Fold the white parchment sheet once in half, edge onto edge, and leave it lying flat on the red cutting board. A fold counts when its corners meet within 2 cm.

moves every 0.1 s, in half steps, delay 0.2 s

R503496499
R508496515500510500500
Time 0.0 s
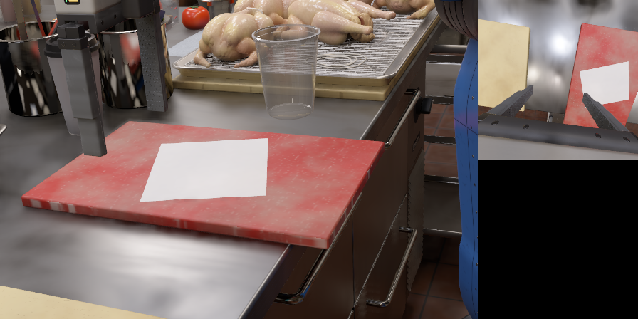C524 R464573448501600500539500592128

R514494540500526500500
R523492571500544500500
R528492594500556500500
R530496607502564501500
R533500610502566501500
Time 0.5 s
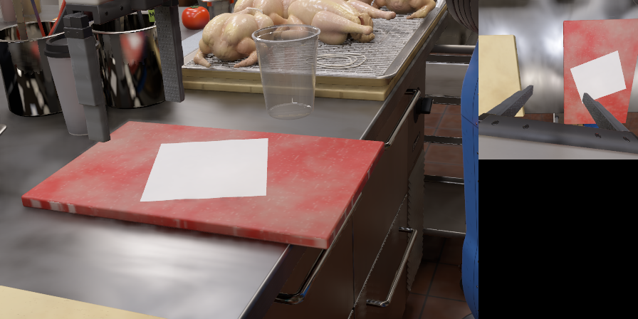C524 R467573458501600499558500581128

R532508608502568501500
R534514608502568501500
R531530603502566501500
R529548596502566501500
R522558573504560501500
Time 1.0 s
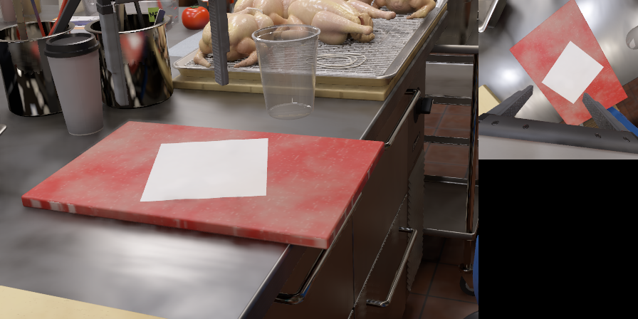C524 R475577488500600498595500530128

R513562544504550499500
R506546519503532499500
R503522505502516501500
R502502501502504501500
hold
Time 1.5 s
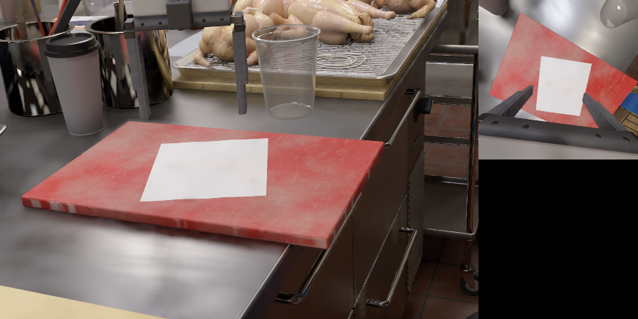C524 R478589499500600499600500493128

hold
hold
R501496496
R502492494
hold
hold
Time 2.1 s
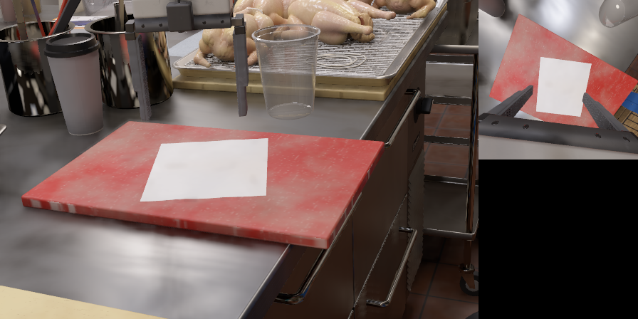C524 R478589499500600500600500493128

hold
R504504495515500499500
R506510494530500499500
R508518490547498499500
R509526491556498497500
R509532486563498496500
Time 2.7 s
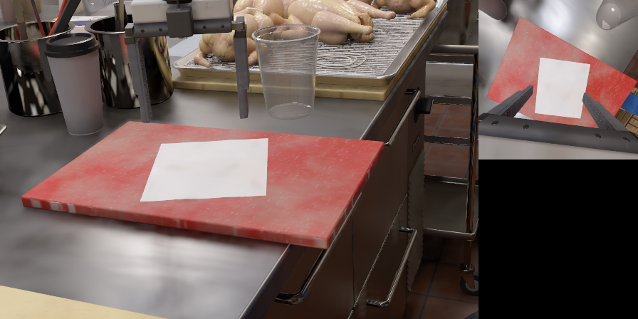C524 R479591498501599513600500493128

R511534487565500496500
R508536488562500497500
R508534490558498498500
R507532492543498497500
R506526494528498499500
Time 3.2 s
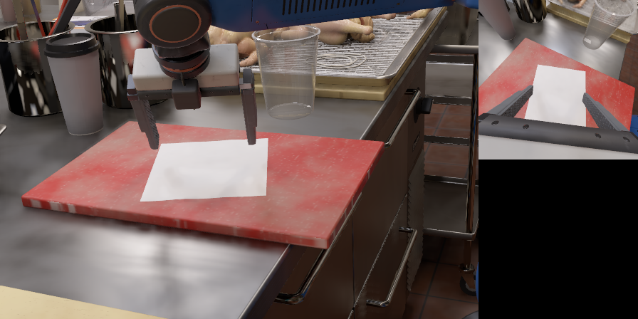C524 R481600496503577563600500494128

R505514497515500501500
R503504497
hold
hold
hold
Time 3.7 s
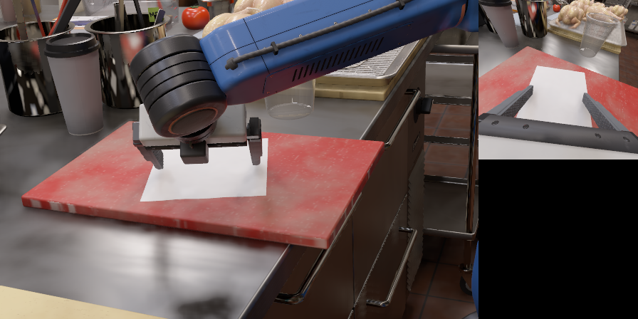C524 R482605495503564577600501495128

hold
hold
R502498501
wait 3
R500498500
R502504501501500498500
R503506499
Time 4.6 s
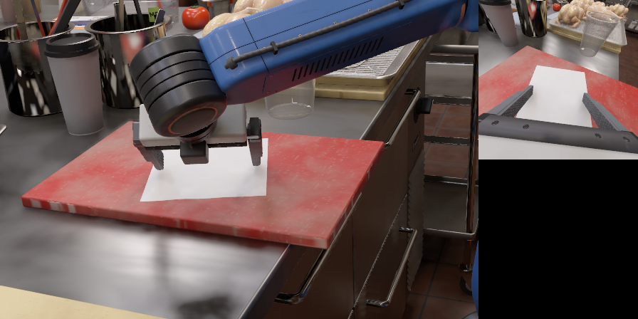C524 R482605495503564576600500495128

R503504499
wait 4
R501500498499500502490
R501500498499500502490
R501502498499500502490
hold
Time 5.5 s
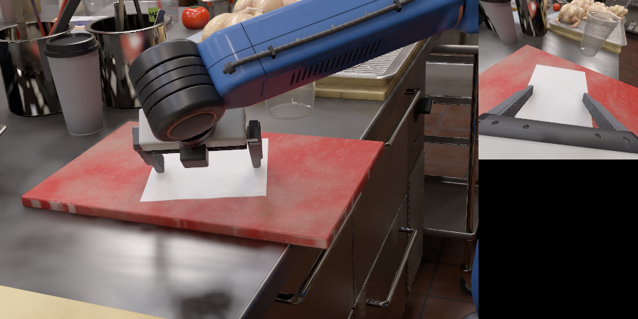C524 R482606495504564577600499496128

R501500498499500502490
R501500498499500502490
R503500499499500502490
hold
R500500500499500502490
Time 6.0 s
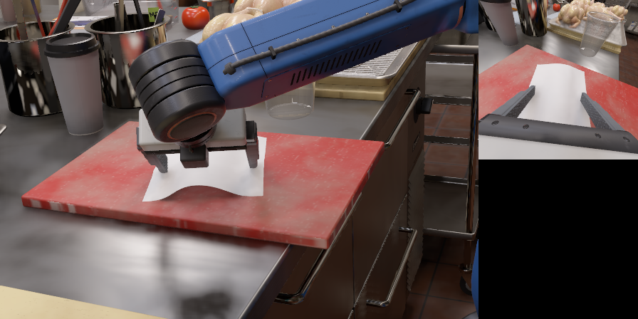C524 R482606495504564577600499496108

R500502500499500502490
R501502498499500502490
R501500498
hold
R502500501497500501490
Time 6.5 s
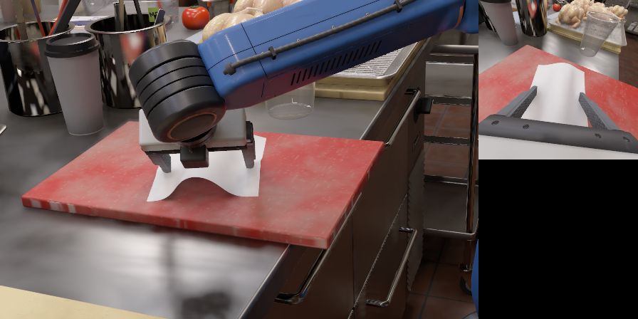C524 R482606495504564577600499496098

R502502501497500501490
R500500500499500502490
R501500498
hold
R503502499500500500490
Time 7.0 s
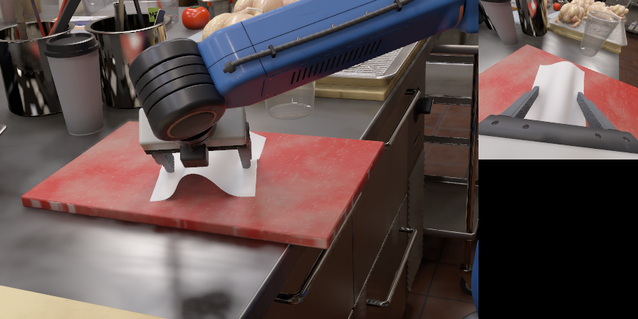C524 R482606495504564577600499496088

hold
R500500500
hold
hold
R503500499
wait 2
R503486499499500502494
R503476499499502504490
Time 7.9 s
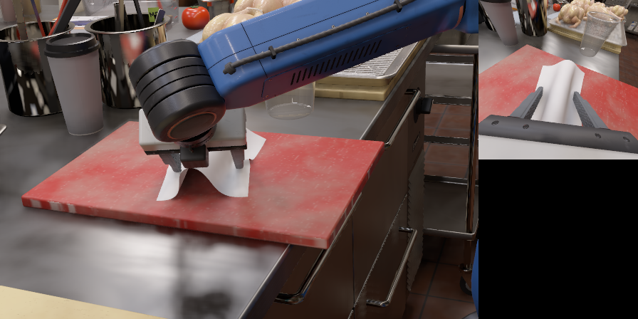C524 R482606495504564577600499496078

R503472499499502504490
R500478500499500502490
R500482500500500500490
R503486499500500500490
R503490499500500500490
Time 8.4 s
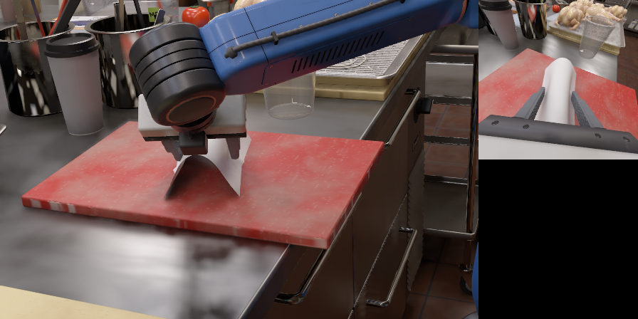C524 R482602495503565576600501495068

R503492499
R501494498500500500490
R501496498500500500490
R503496499500500500490
R503496499500500500490
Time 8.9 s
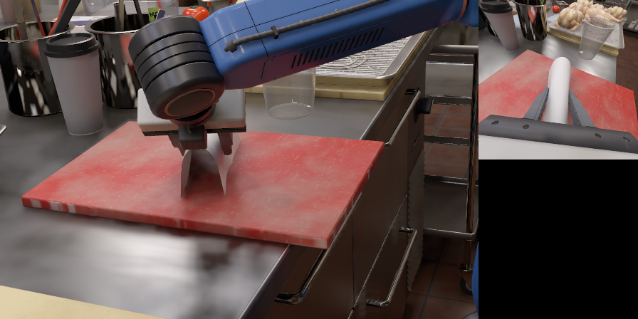C524 R482600495503565576600501495048

R503496499500500500490
R500498500500500500490
R500498500500500500490
R501496498500500500490
R503496499502500501491
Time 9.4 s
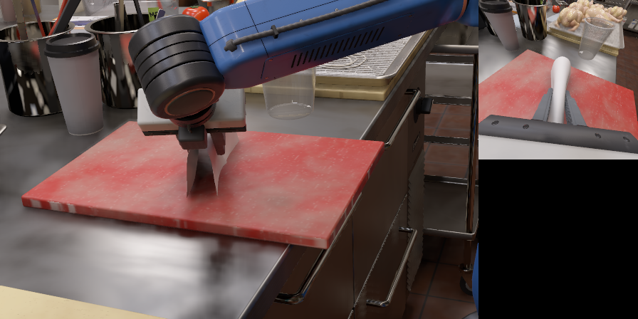C524 R482600495503565576600501495018

R503496499502500501491
R503496499500500500495
R501496498
hold
hold
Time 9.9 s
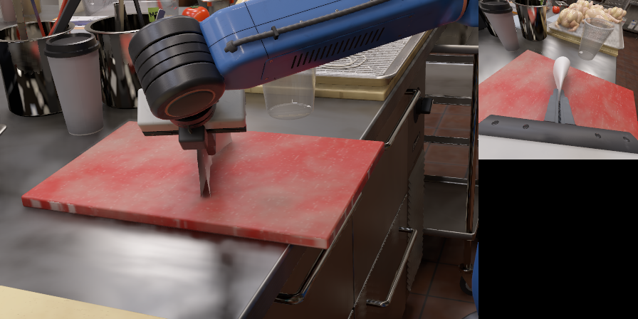C524 R482600495503565576600501495002

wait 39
R503496499500500500540
R503496499500500500540
R503496499500500500540
R501498498500500500540
R501498498500500500540
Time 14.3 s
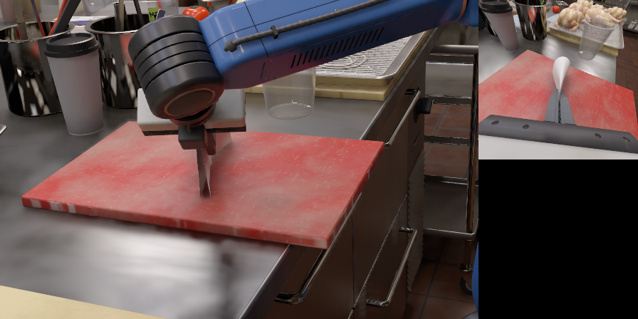C524 R482600495503565576600501495002

R501498498500500500525
R503496499
hold
hold
hold
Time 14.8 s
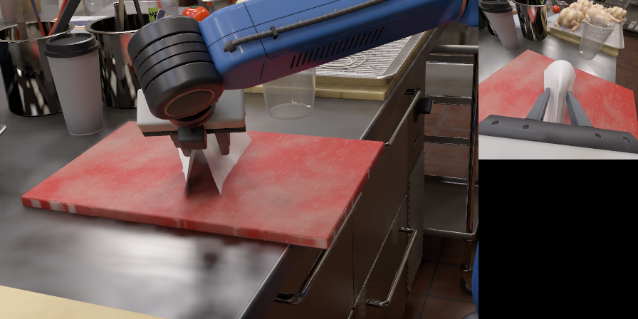C524 R482600495503565576600500495042

hold
hold
R500496500491500501500
R502496501472500501500
R503496503453500501500
R503496503439500501500
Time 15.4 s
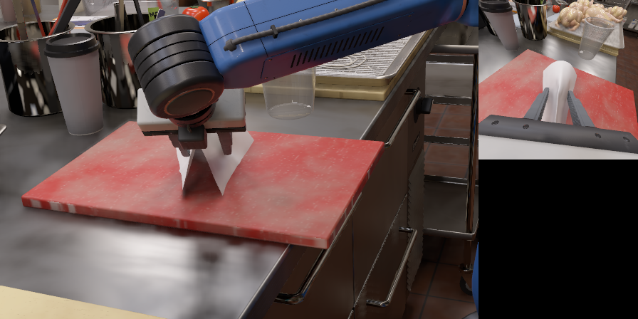C524 R482600495503568573600500495048

R501496503434500501500
R501496503434498503500
R502498501437498504490
R502496501444500504490
R500496500453500503490
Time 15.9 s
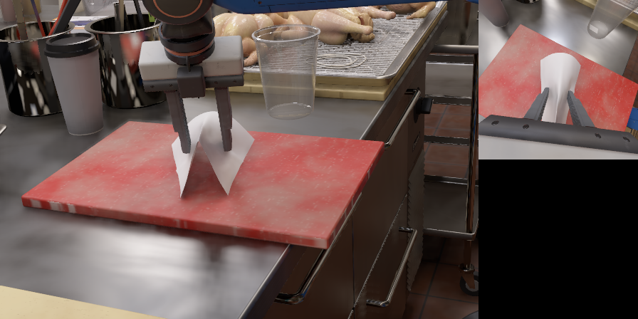C524 R482600496502596528600499496048

R500496500472500501500
R501498498489500501490
R501496496500500500490
R503498497500500500490
hold
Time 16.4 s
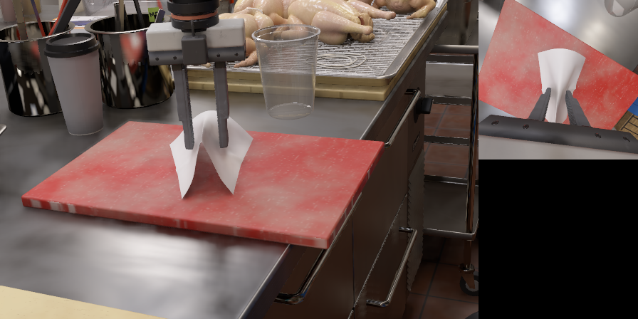C524 R482600496500600500600500496038

R503496499500500500490
R501496498502500501490
R501496498500500500490
hold
R501498498500500500496
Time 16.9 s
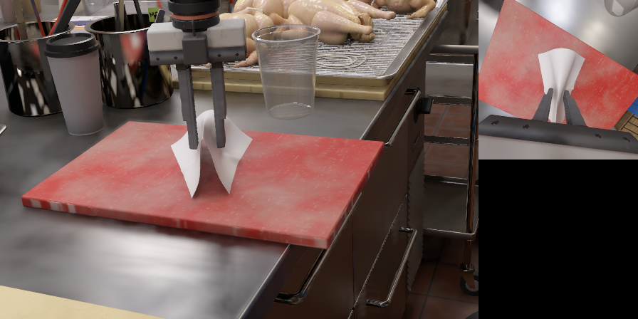C524 R482600496500600500600500496020

R501498498
hold
hold
hold
hold
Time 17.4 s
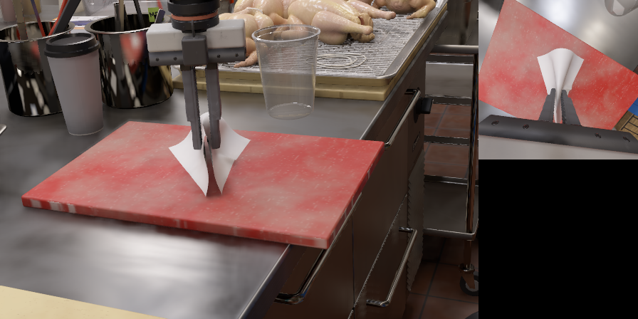C524 R482600496500600500600500496014

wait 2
R501484498501500504493
R499474496502502513493
R496466494503500530493
R490468492501500547495
R484472491503500556500
R478482489503500560500
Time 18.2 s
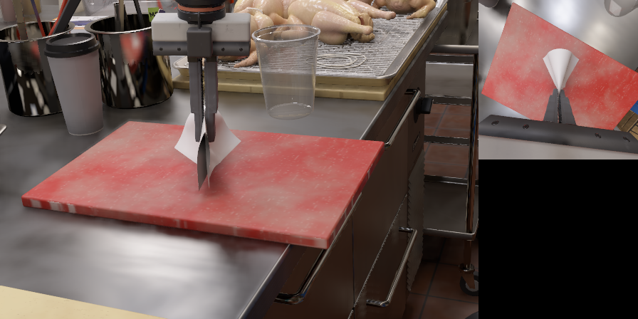C524 R481596495486599501599514495004

R475492487503500562500
R479500487503500562500
R486510491503500556500
R494518494503500547500
R506526496501500534500
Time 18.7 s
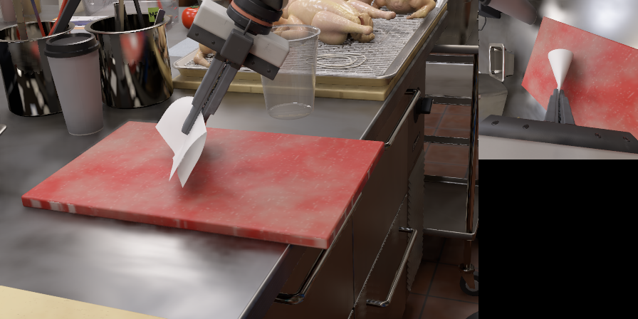C524 R475595493440580503580560496002

R516530497501500523500
R522526499
R524518497501500503514
R522502497500500487500
R522484497501500479526
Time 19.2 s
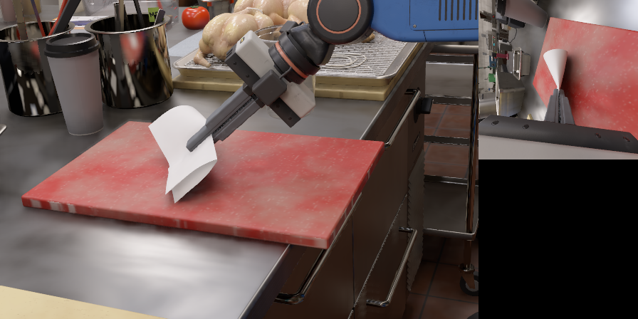C524 R478602493424564504564576497002

R513484498499500483500
R507492498499500489516
R509500497499500477500
R518502496499500458516
R522500497499500447500
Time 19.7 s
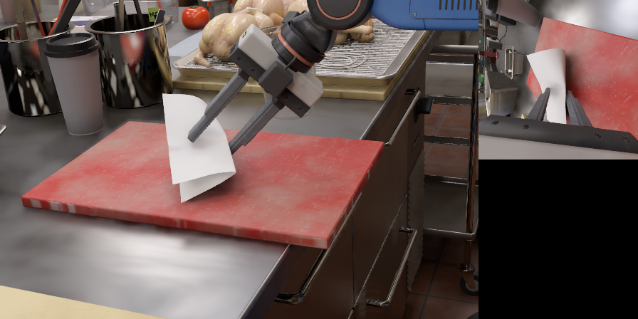C524 R481600492432573503573568496044

R523498499497500444514
R522496499497500444500
R522492499497500444510
R518488496498500449500
R516482497499500453500
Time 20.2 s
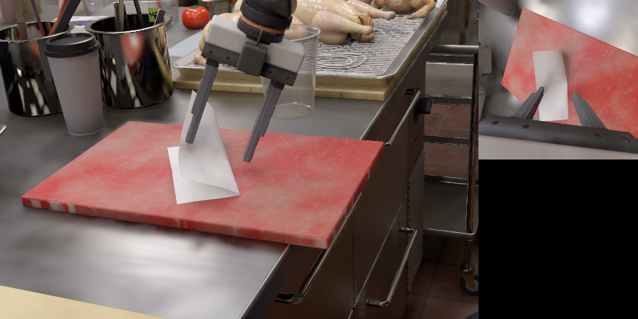C524 R487600492470596502595530495084

R511474497499496470500
R505466497500486487472
R502462494501466496500
R497464495501444496460
R496472494501420496460
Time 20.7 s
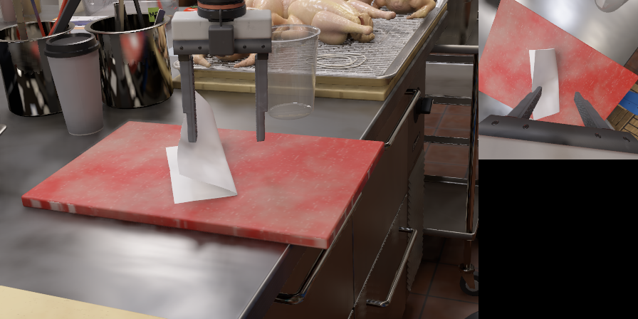C524 R490594492496600500600504502084

R496480492501404498460
R496494492503396499466
R498502493503394497500
R498510493503396497500
R496516492503402497500
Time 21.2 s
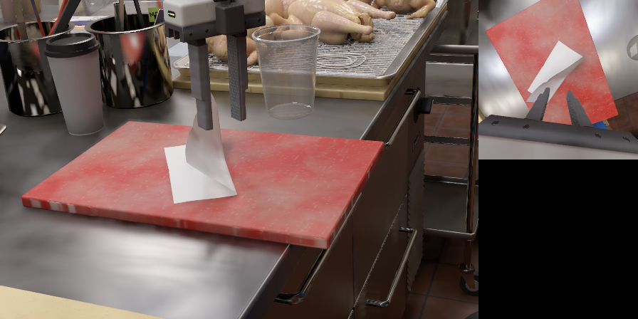C524 R488590491498600499570502571041

R497516495503420499500
R497514495503440499500
R501506496500466500500
R501502496
hold
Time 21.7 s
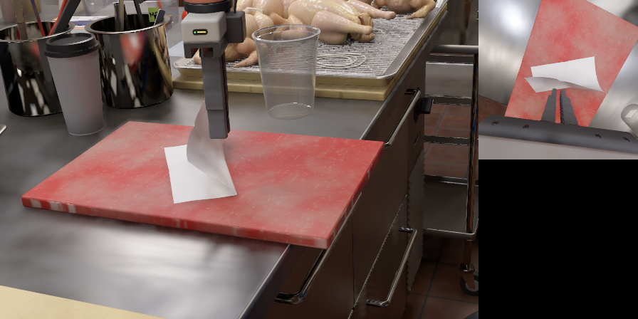C524 R487594490500600500507500600009

hold
hold
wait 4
R503510497502488501500
R504522495504478501500
R504530493504472499500
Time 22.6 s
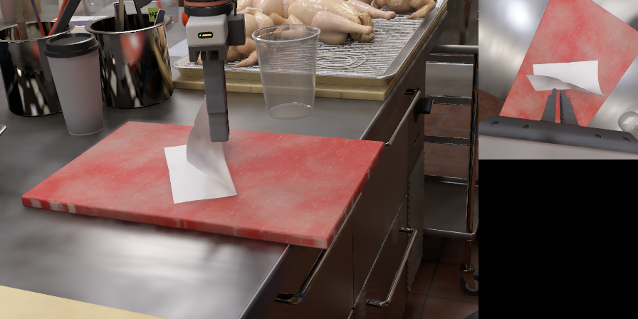C524 R487595489500600500503500600009

R504532493504474499500
R501536496504484501500
R503536499
R501530498
R501522498500500500524
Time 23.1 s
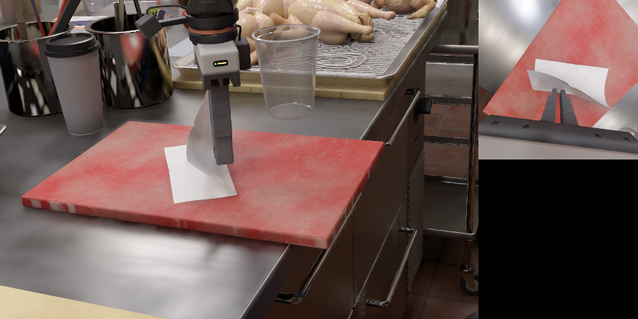C524 R488604489500600503486497599009

R501514498
R502508501500500500540
R501506511500500500540
R497506520500500500540
R496506524500500500531
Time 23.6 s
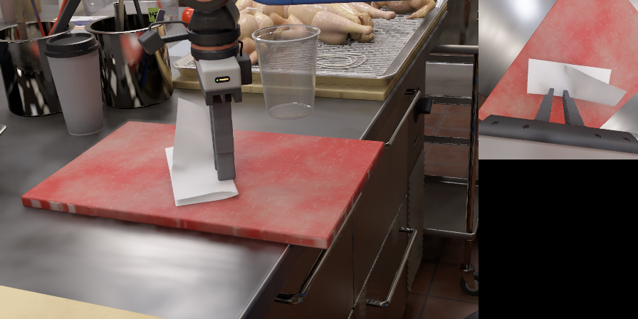C524 R488608490499600503486497599049

R497504528503500499540
R498504531504500499540
R498504531504500499540
R497504528502500501540
R496504530504500501532
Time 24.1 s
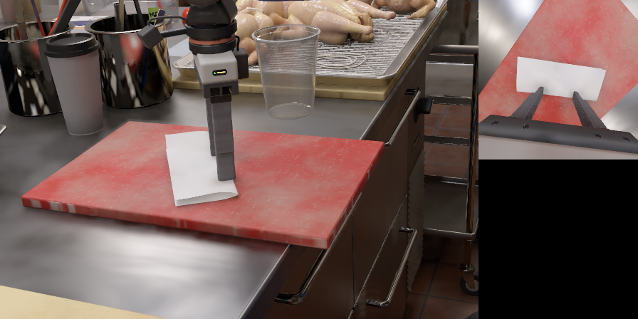C524 R487608496500600501485499599090

R496502530
R497502528506500500537
R499502516
R501504509
hold
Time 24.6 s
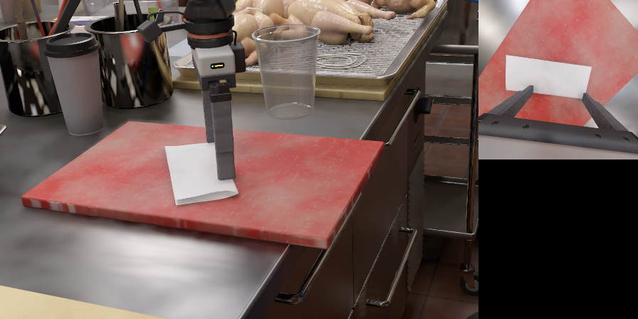C524 R486608502500600501485499599127

hold
hold
R502484501504500499500
R500460500
R501428498
R501406496
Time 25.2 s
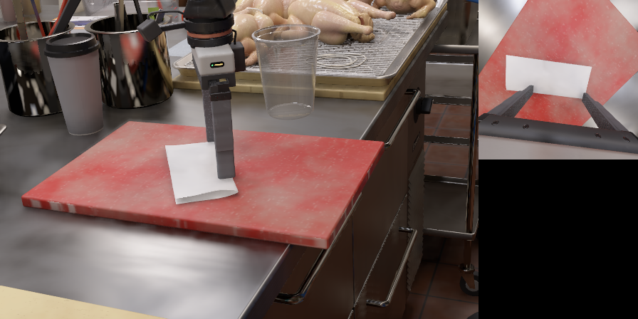C524 R486606503500600501485499599127

R503396497
R501396496
R501408496
R501428496
R503458497
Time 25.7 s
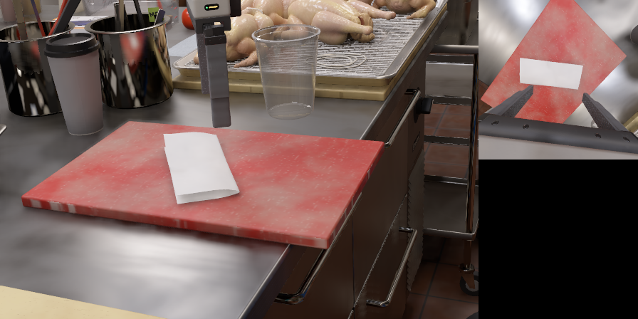C524 R486583502500600503485497599127

R503482499
hold
R501496498
R501498498500500500460
R500508506498502499460
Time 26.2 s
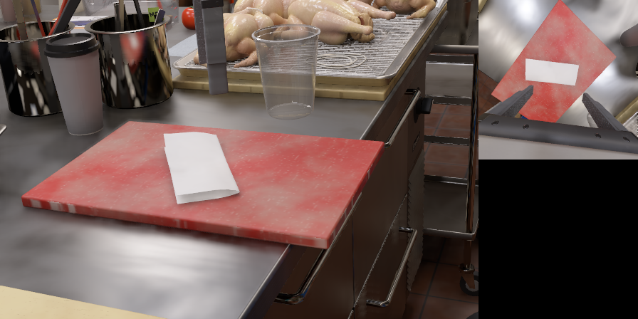C524 R486576502500600502485498599127

R499522516498502499460
R497536527
R496544530
R496550532500500500460
R494552530497500501460
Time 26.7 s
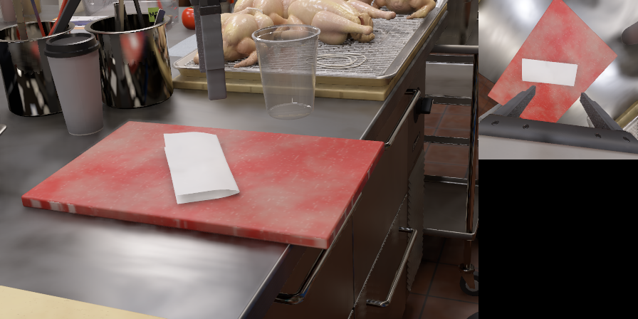C524 R485582506500600501486499599087

R496554526497500501460
R499554523500500500460
R498546518500500500462
R498538512500500500469
R501536504
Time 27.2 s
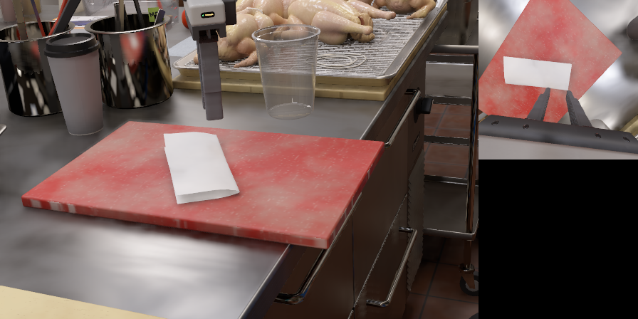C524 R484597514501600499486501599027

R500538500
R501534498
R501528498
R503520499
R503514499500500500514
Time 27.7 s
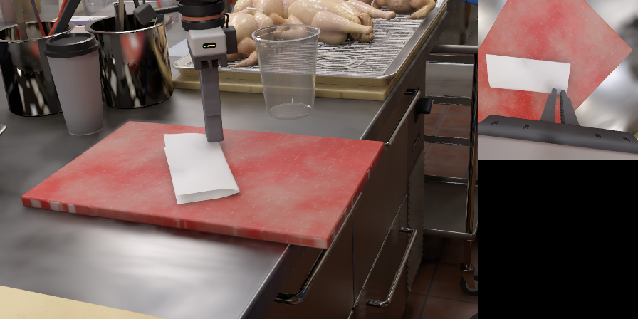C524 R484606515501600499486501599010

R501512498
R501516496500500500528
R503518491
R503518484498500499540
R503516480499500497525
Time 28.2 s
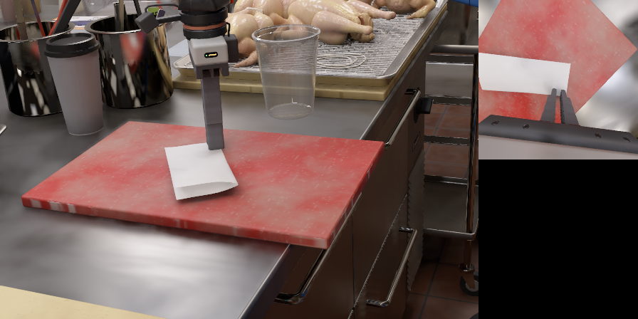C524 R484608515500600499486500599012

R503516480501500498516
R503516478
R503516480500500500515
R503516478
R504516480
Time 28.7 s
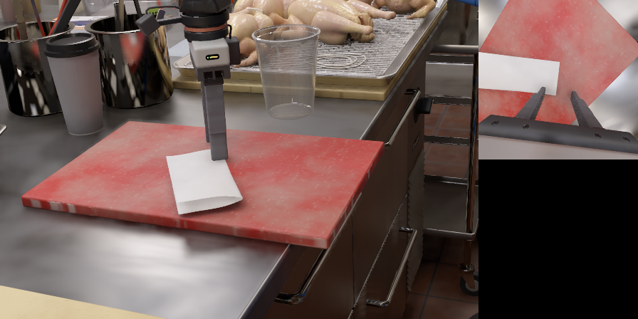C524 R485608511500600498486502599078

R504516476
R504516476
hold
R502516488
hold
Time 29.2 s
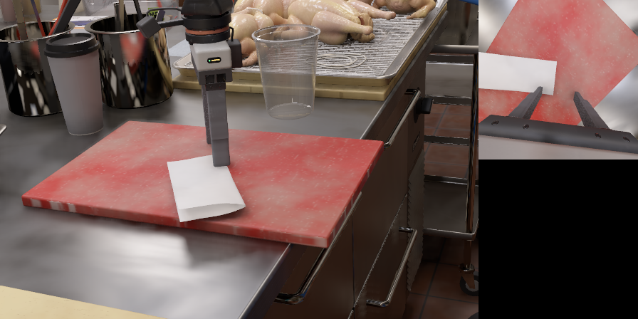C524 R485608507500600499486501599081

hold
R500506494508500501500
R501500496515500501500
R501498504514500503500
R502500520
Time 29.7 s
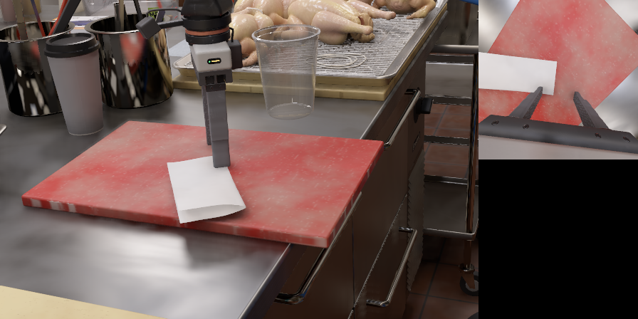C524 R485608506500600501486499599080

R501502540
R500504557
R500502563
R501502561
R500502551
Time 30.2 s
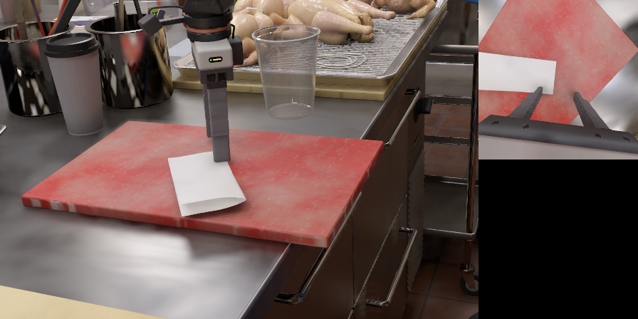C524 R485608515499600504486496599080

R501502536
R500496519
R500488506
R500472500
R503454499503500499500
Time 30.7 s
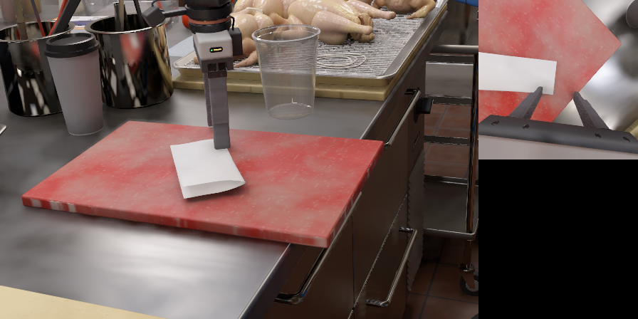C524 R485608524499600504486496599080

R503444499494500498500
R503446499488500498500
R501464498
R501484498
hold
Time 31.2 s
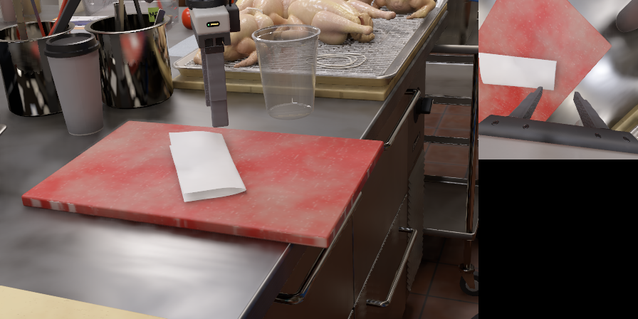C524 R485597524500600500486500599080

hold
R504506480500496500460
R505516466500494500460
R507524460500494500460
R504526468
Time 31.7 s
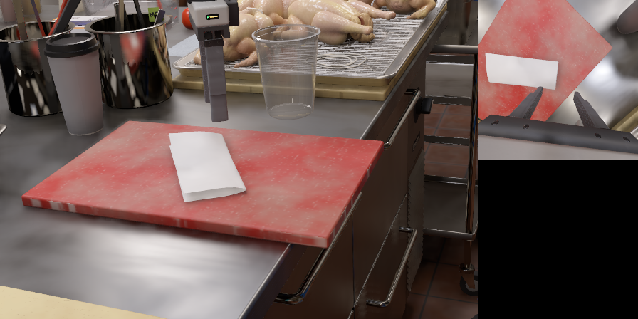C524 R485598521500600500484500599080

R504516480
R503508492500500500460
R501516498500500500470
R501532498
R501536496
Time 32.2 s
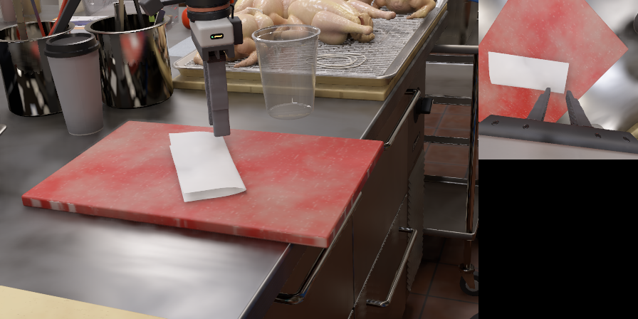C524 R486603517500600500482500598040

R501528498
R501520498
R501524498
hold
R501522498
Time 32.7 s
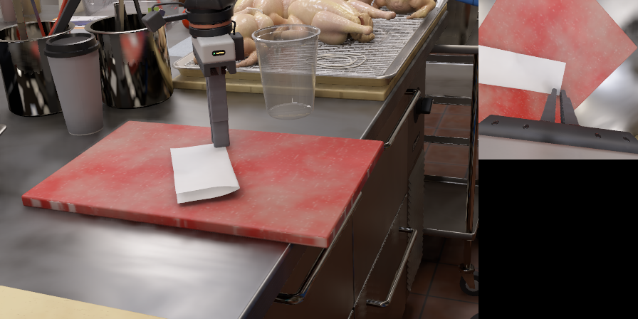C524 R486608517500600500482500598010

R501508498
R501492498
R501474496
R504458489
R508464471
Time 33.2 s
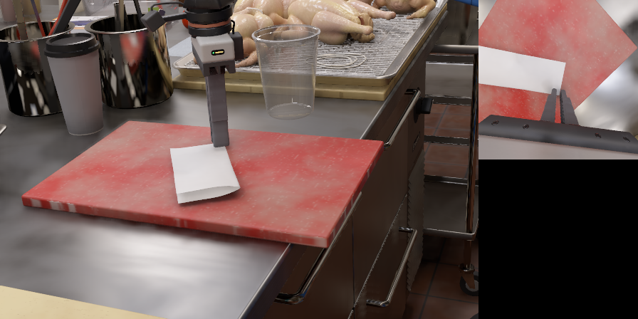C524 R486607517500600500482500598010

R510484457
R508512463
R503528478
R503532492
R501526496
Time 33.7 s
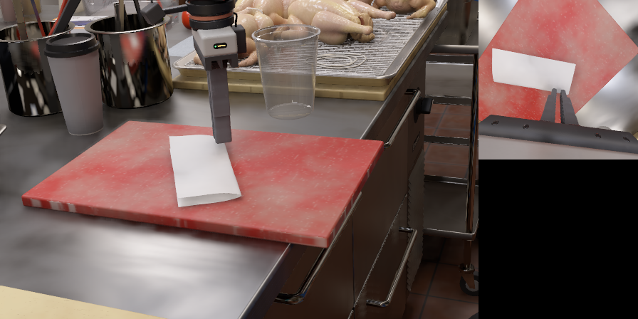C524 R487606510500600500482500598010

R501520498
R501522498
R501524498
R501522498
R501508498
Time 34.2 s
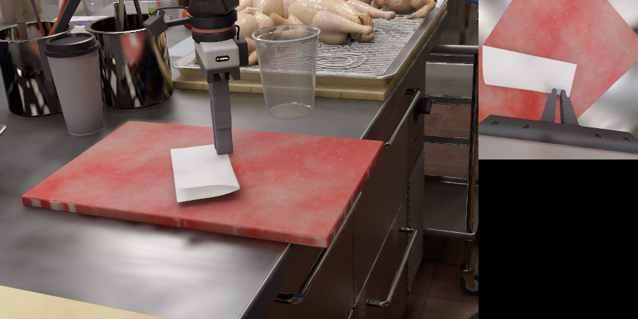C524 R487608510500600500482500598010

R501492498
R502474494
R504458489
R508464471
R510484457
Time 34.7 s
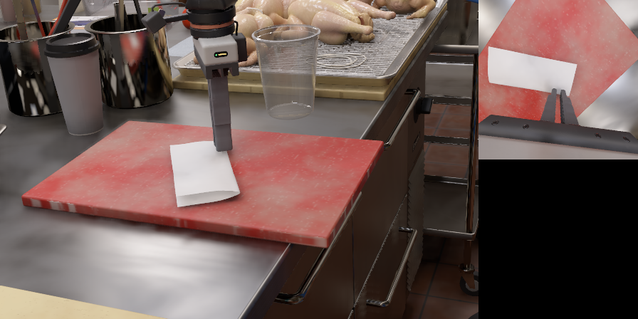C524 R487606509500600500482500598010

R508510463
R503530478
R501534492
R501526496
R503520499
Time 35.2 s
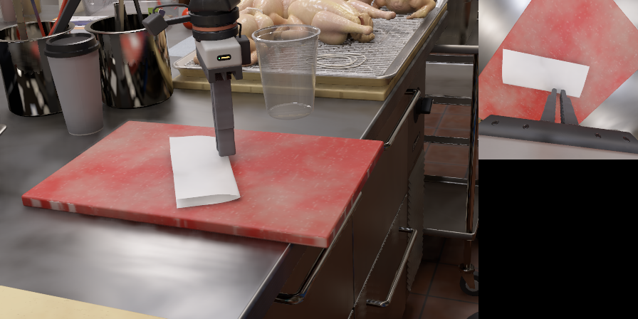C524 R488608502501600500482500598010

R503522499
R501524498
R501522498
R501508498
R503490499
R503470499
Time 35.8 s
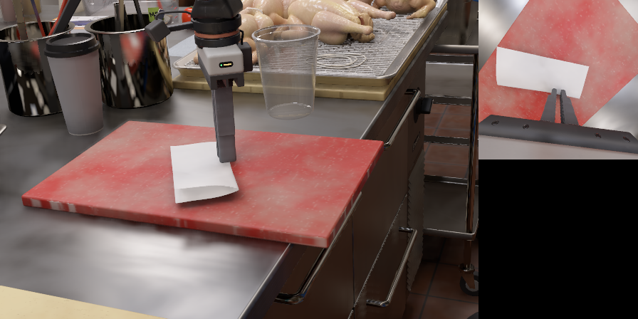C524 R488608502499600500482500598010

R503450499500500500500
R501440498
R501440496
R501460496
hold
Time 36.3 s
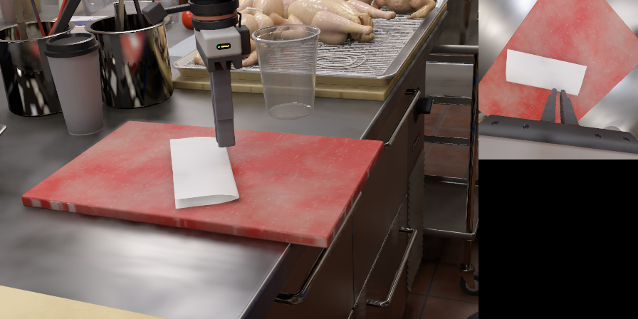C524 R488599502500600500482500598010

hold
hold
R490498505500508500520
R475500511500514500500
R459504516500512500500
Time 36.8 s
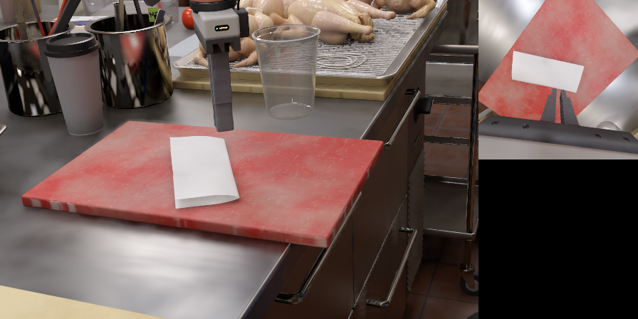C524 R488596503500600500484500599010

R454506518
R454510518
R463518515
R478528509
R493538502
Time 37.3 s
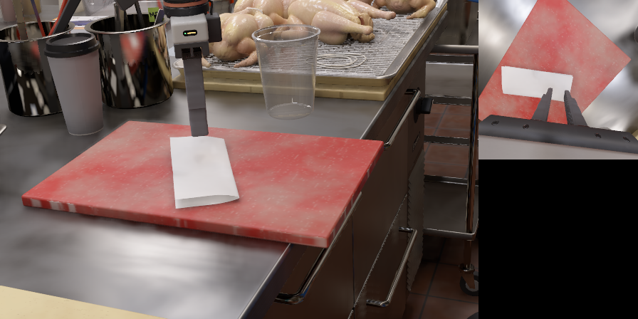C524 R478598507501600499489501599030

R501536498
R501528498
R501520498
R503514499
R504506499500502500500
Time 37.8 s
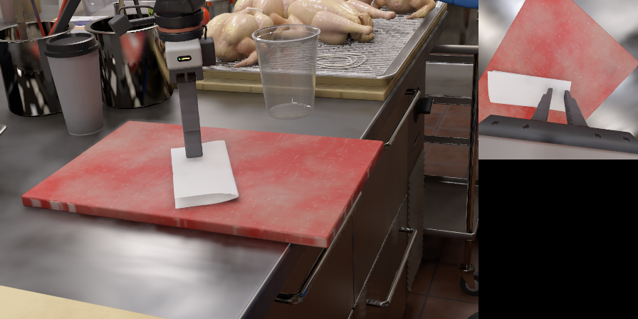C524 R476608508500600500489500599030

R506504500500506500500
R510504501500508500500
R515504501500508500500
R515504501500506500500
R513504500500506500500
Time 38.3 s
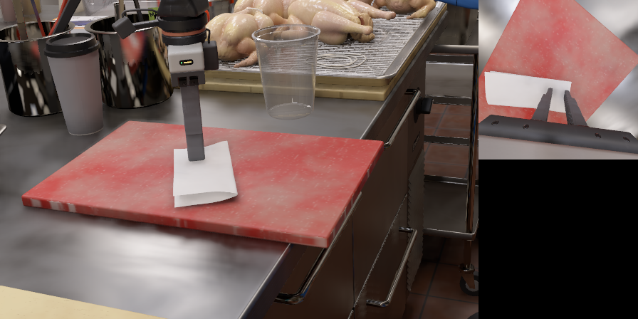C524 R477608508500600499493501600030

hold
hold
hold
R503504505
R503504511
R504504520
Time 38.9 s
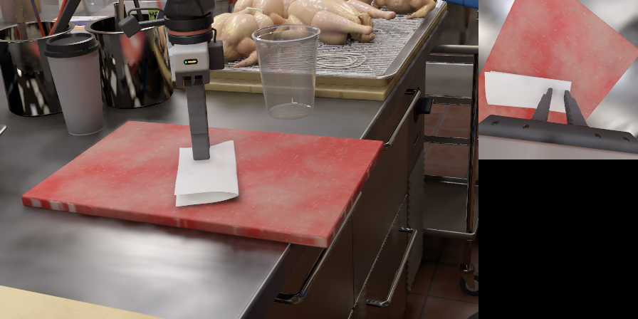C524 R479608509500600499497501600030

R503504524
R503504522
R501502515
R501496509
R501488503502500501510
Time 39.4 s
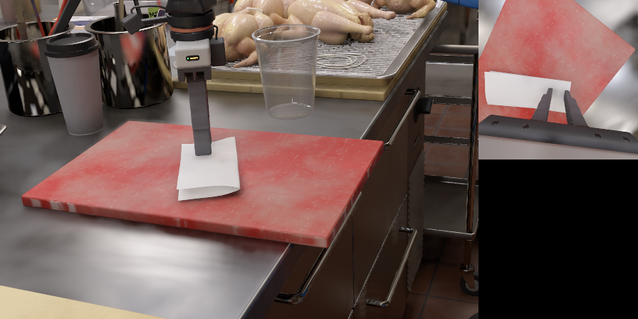C524 R479608513500600499497501600030

R502468501
R502450494500500500540
R497448478500500500540
R494456456500500500540
R495470439500500500540
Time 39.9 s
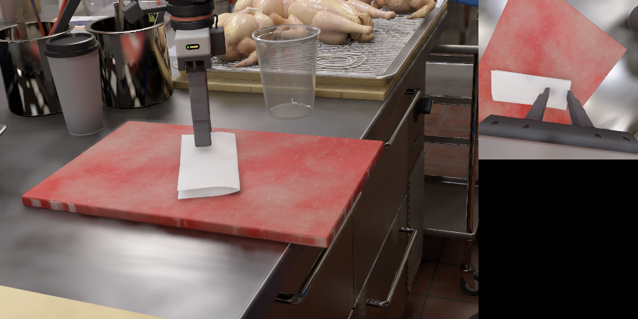C524 R479602514500600500497500600070

R501484435500500500528
R503492454
R503494480
R501496496498500499500
hold
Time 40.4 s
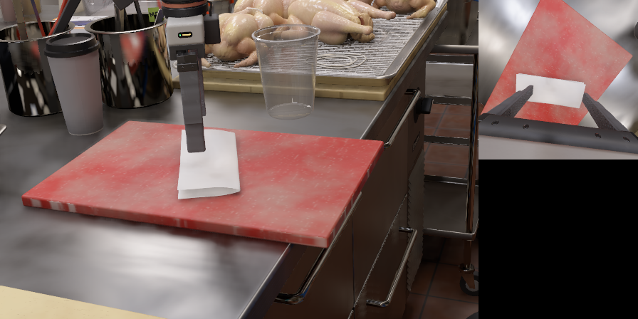C524 R479597502500600501497499600128

R501502498
R504518495
R504538495
R504544495
R503540497
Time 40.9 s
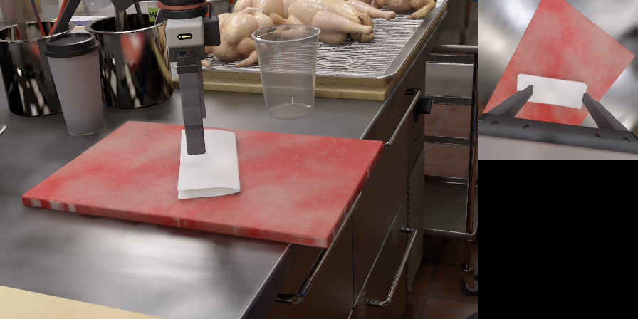C524 R479600501500600500497500600128

R503530497
R501522498
R501510498
hold
R501504498500500500490
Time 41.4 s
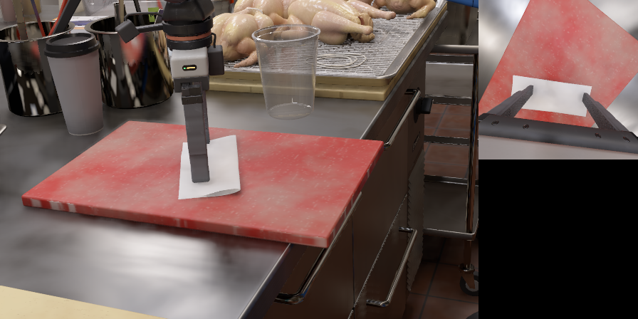C524 R479608501500600500497500600128

R501504498500500500490
R501504498500500500490
R501504498500500500497
hold
hold
hold
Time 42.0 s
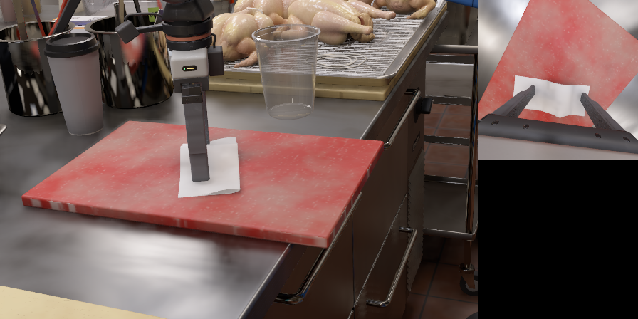C524 R479608501500600500497500600118

hold
R503504499500500500490
hold
R501504498500500500497
hold
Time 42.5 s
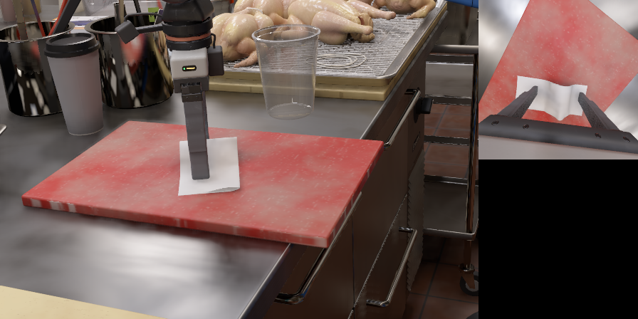C524 R479608501500600500497500600105

R501504498500500500490
hold
R503504499500500500490
R503504499500500500490
R503504499500500500497
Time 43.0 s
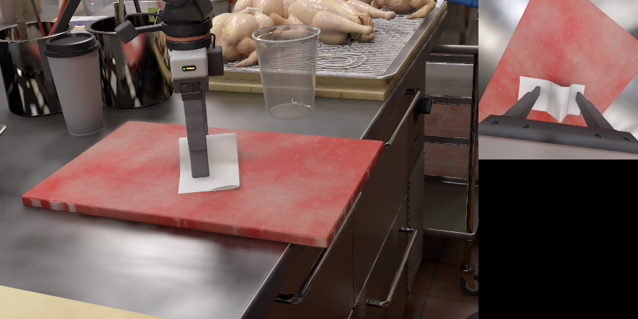C524 R479608501500600500497500600082

hold
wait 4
R501496498
hold
hold
hold
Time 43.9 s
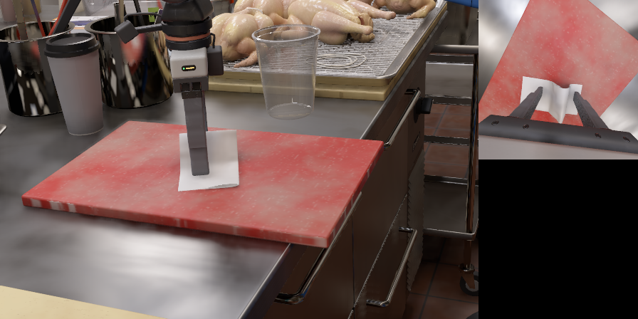C524 R479608501500600500497500600079

hold
R503498499500500500517
R503502499
R503504499
hold
R501504498500500500516
hold
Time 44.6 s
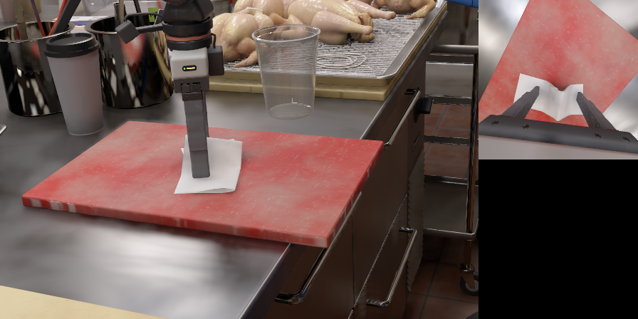C524 R479608501500600500497500600096

R501504498500500500515
hold
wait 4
R501502498
R501492498
R501480498
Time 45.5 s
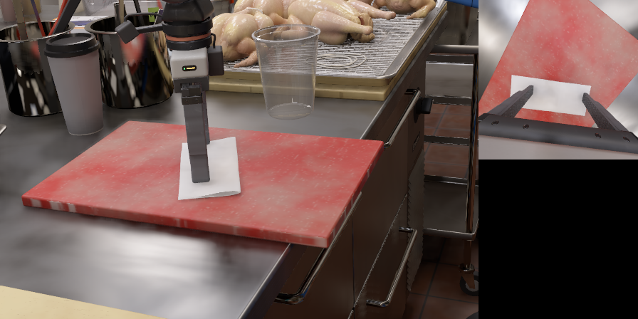C524 R479608501501600500497500600127

R503462499
R501448498
R501440498
R501444498
R503464499
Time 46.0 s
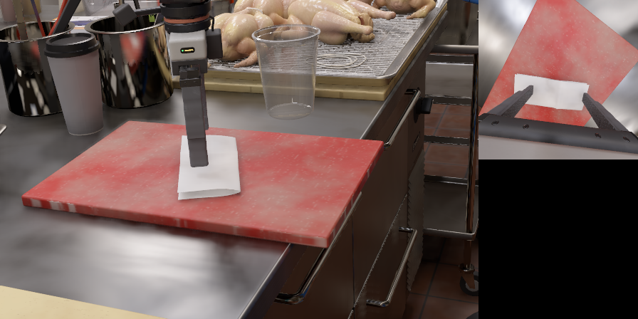C524 R479599501500600499497501600127

hold
R501496498
hold
R501490498
R501462498
R501432498
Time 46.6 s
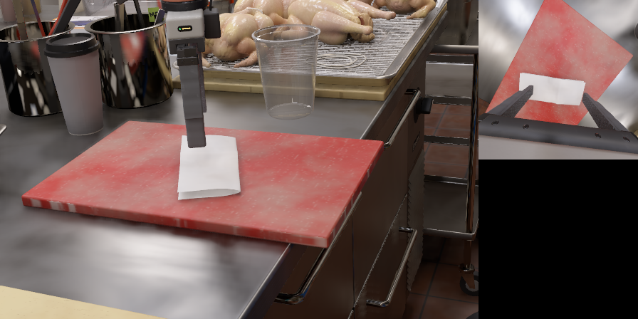C524 R479595501500600499497501600127

R503414499
R503416499
R503428497
R501446496
R501468498
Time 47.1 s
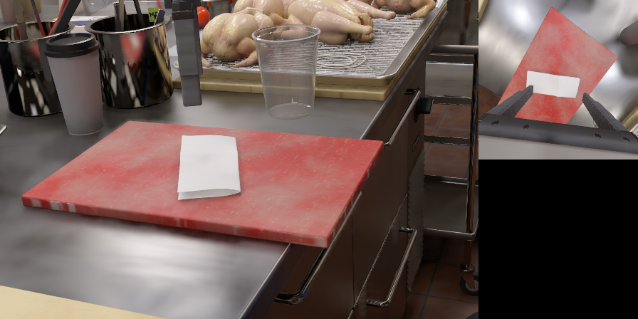C524 R479577501500600500497500600127

hold
R503496499
hold
hold
hold
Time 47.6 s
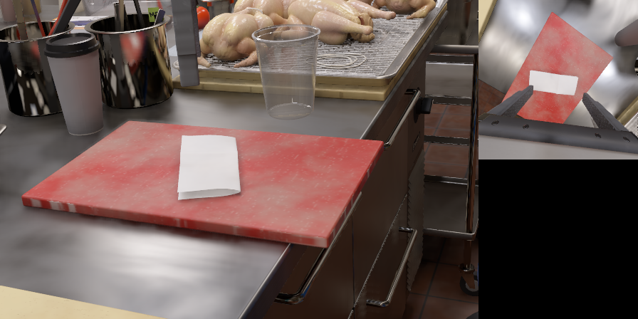C524 R479573501500600499497501600127

hold
hold
hold
hold
hold
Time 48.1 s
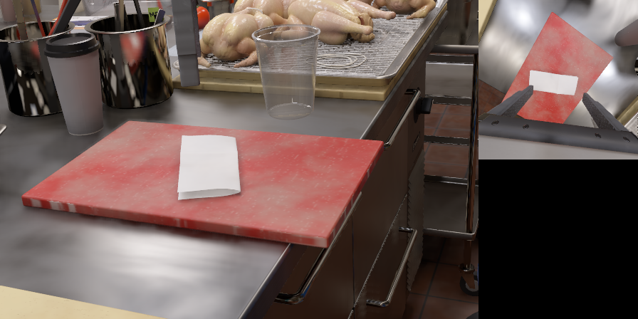C524 R479573501500600499497501600127

done
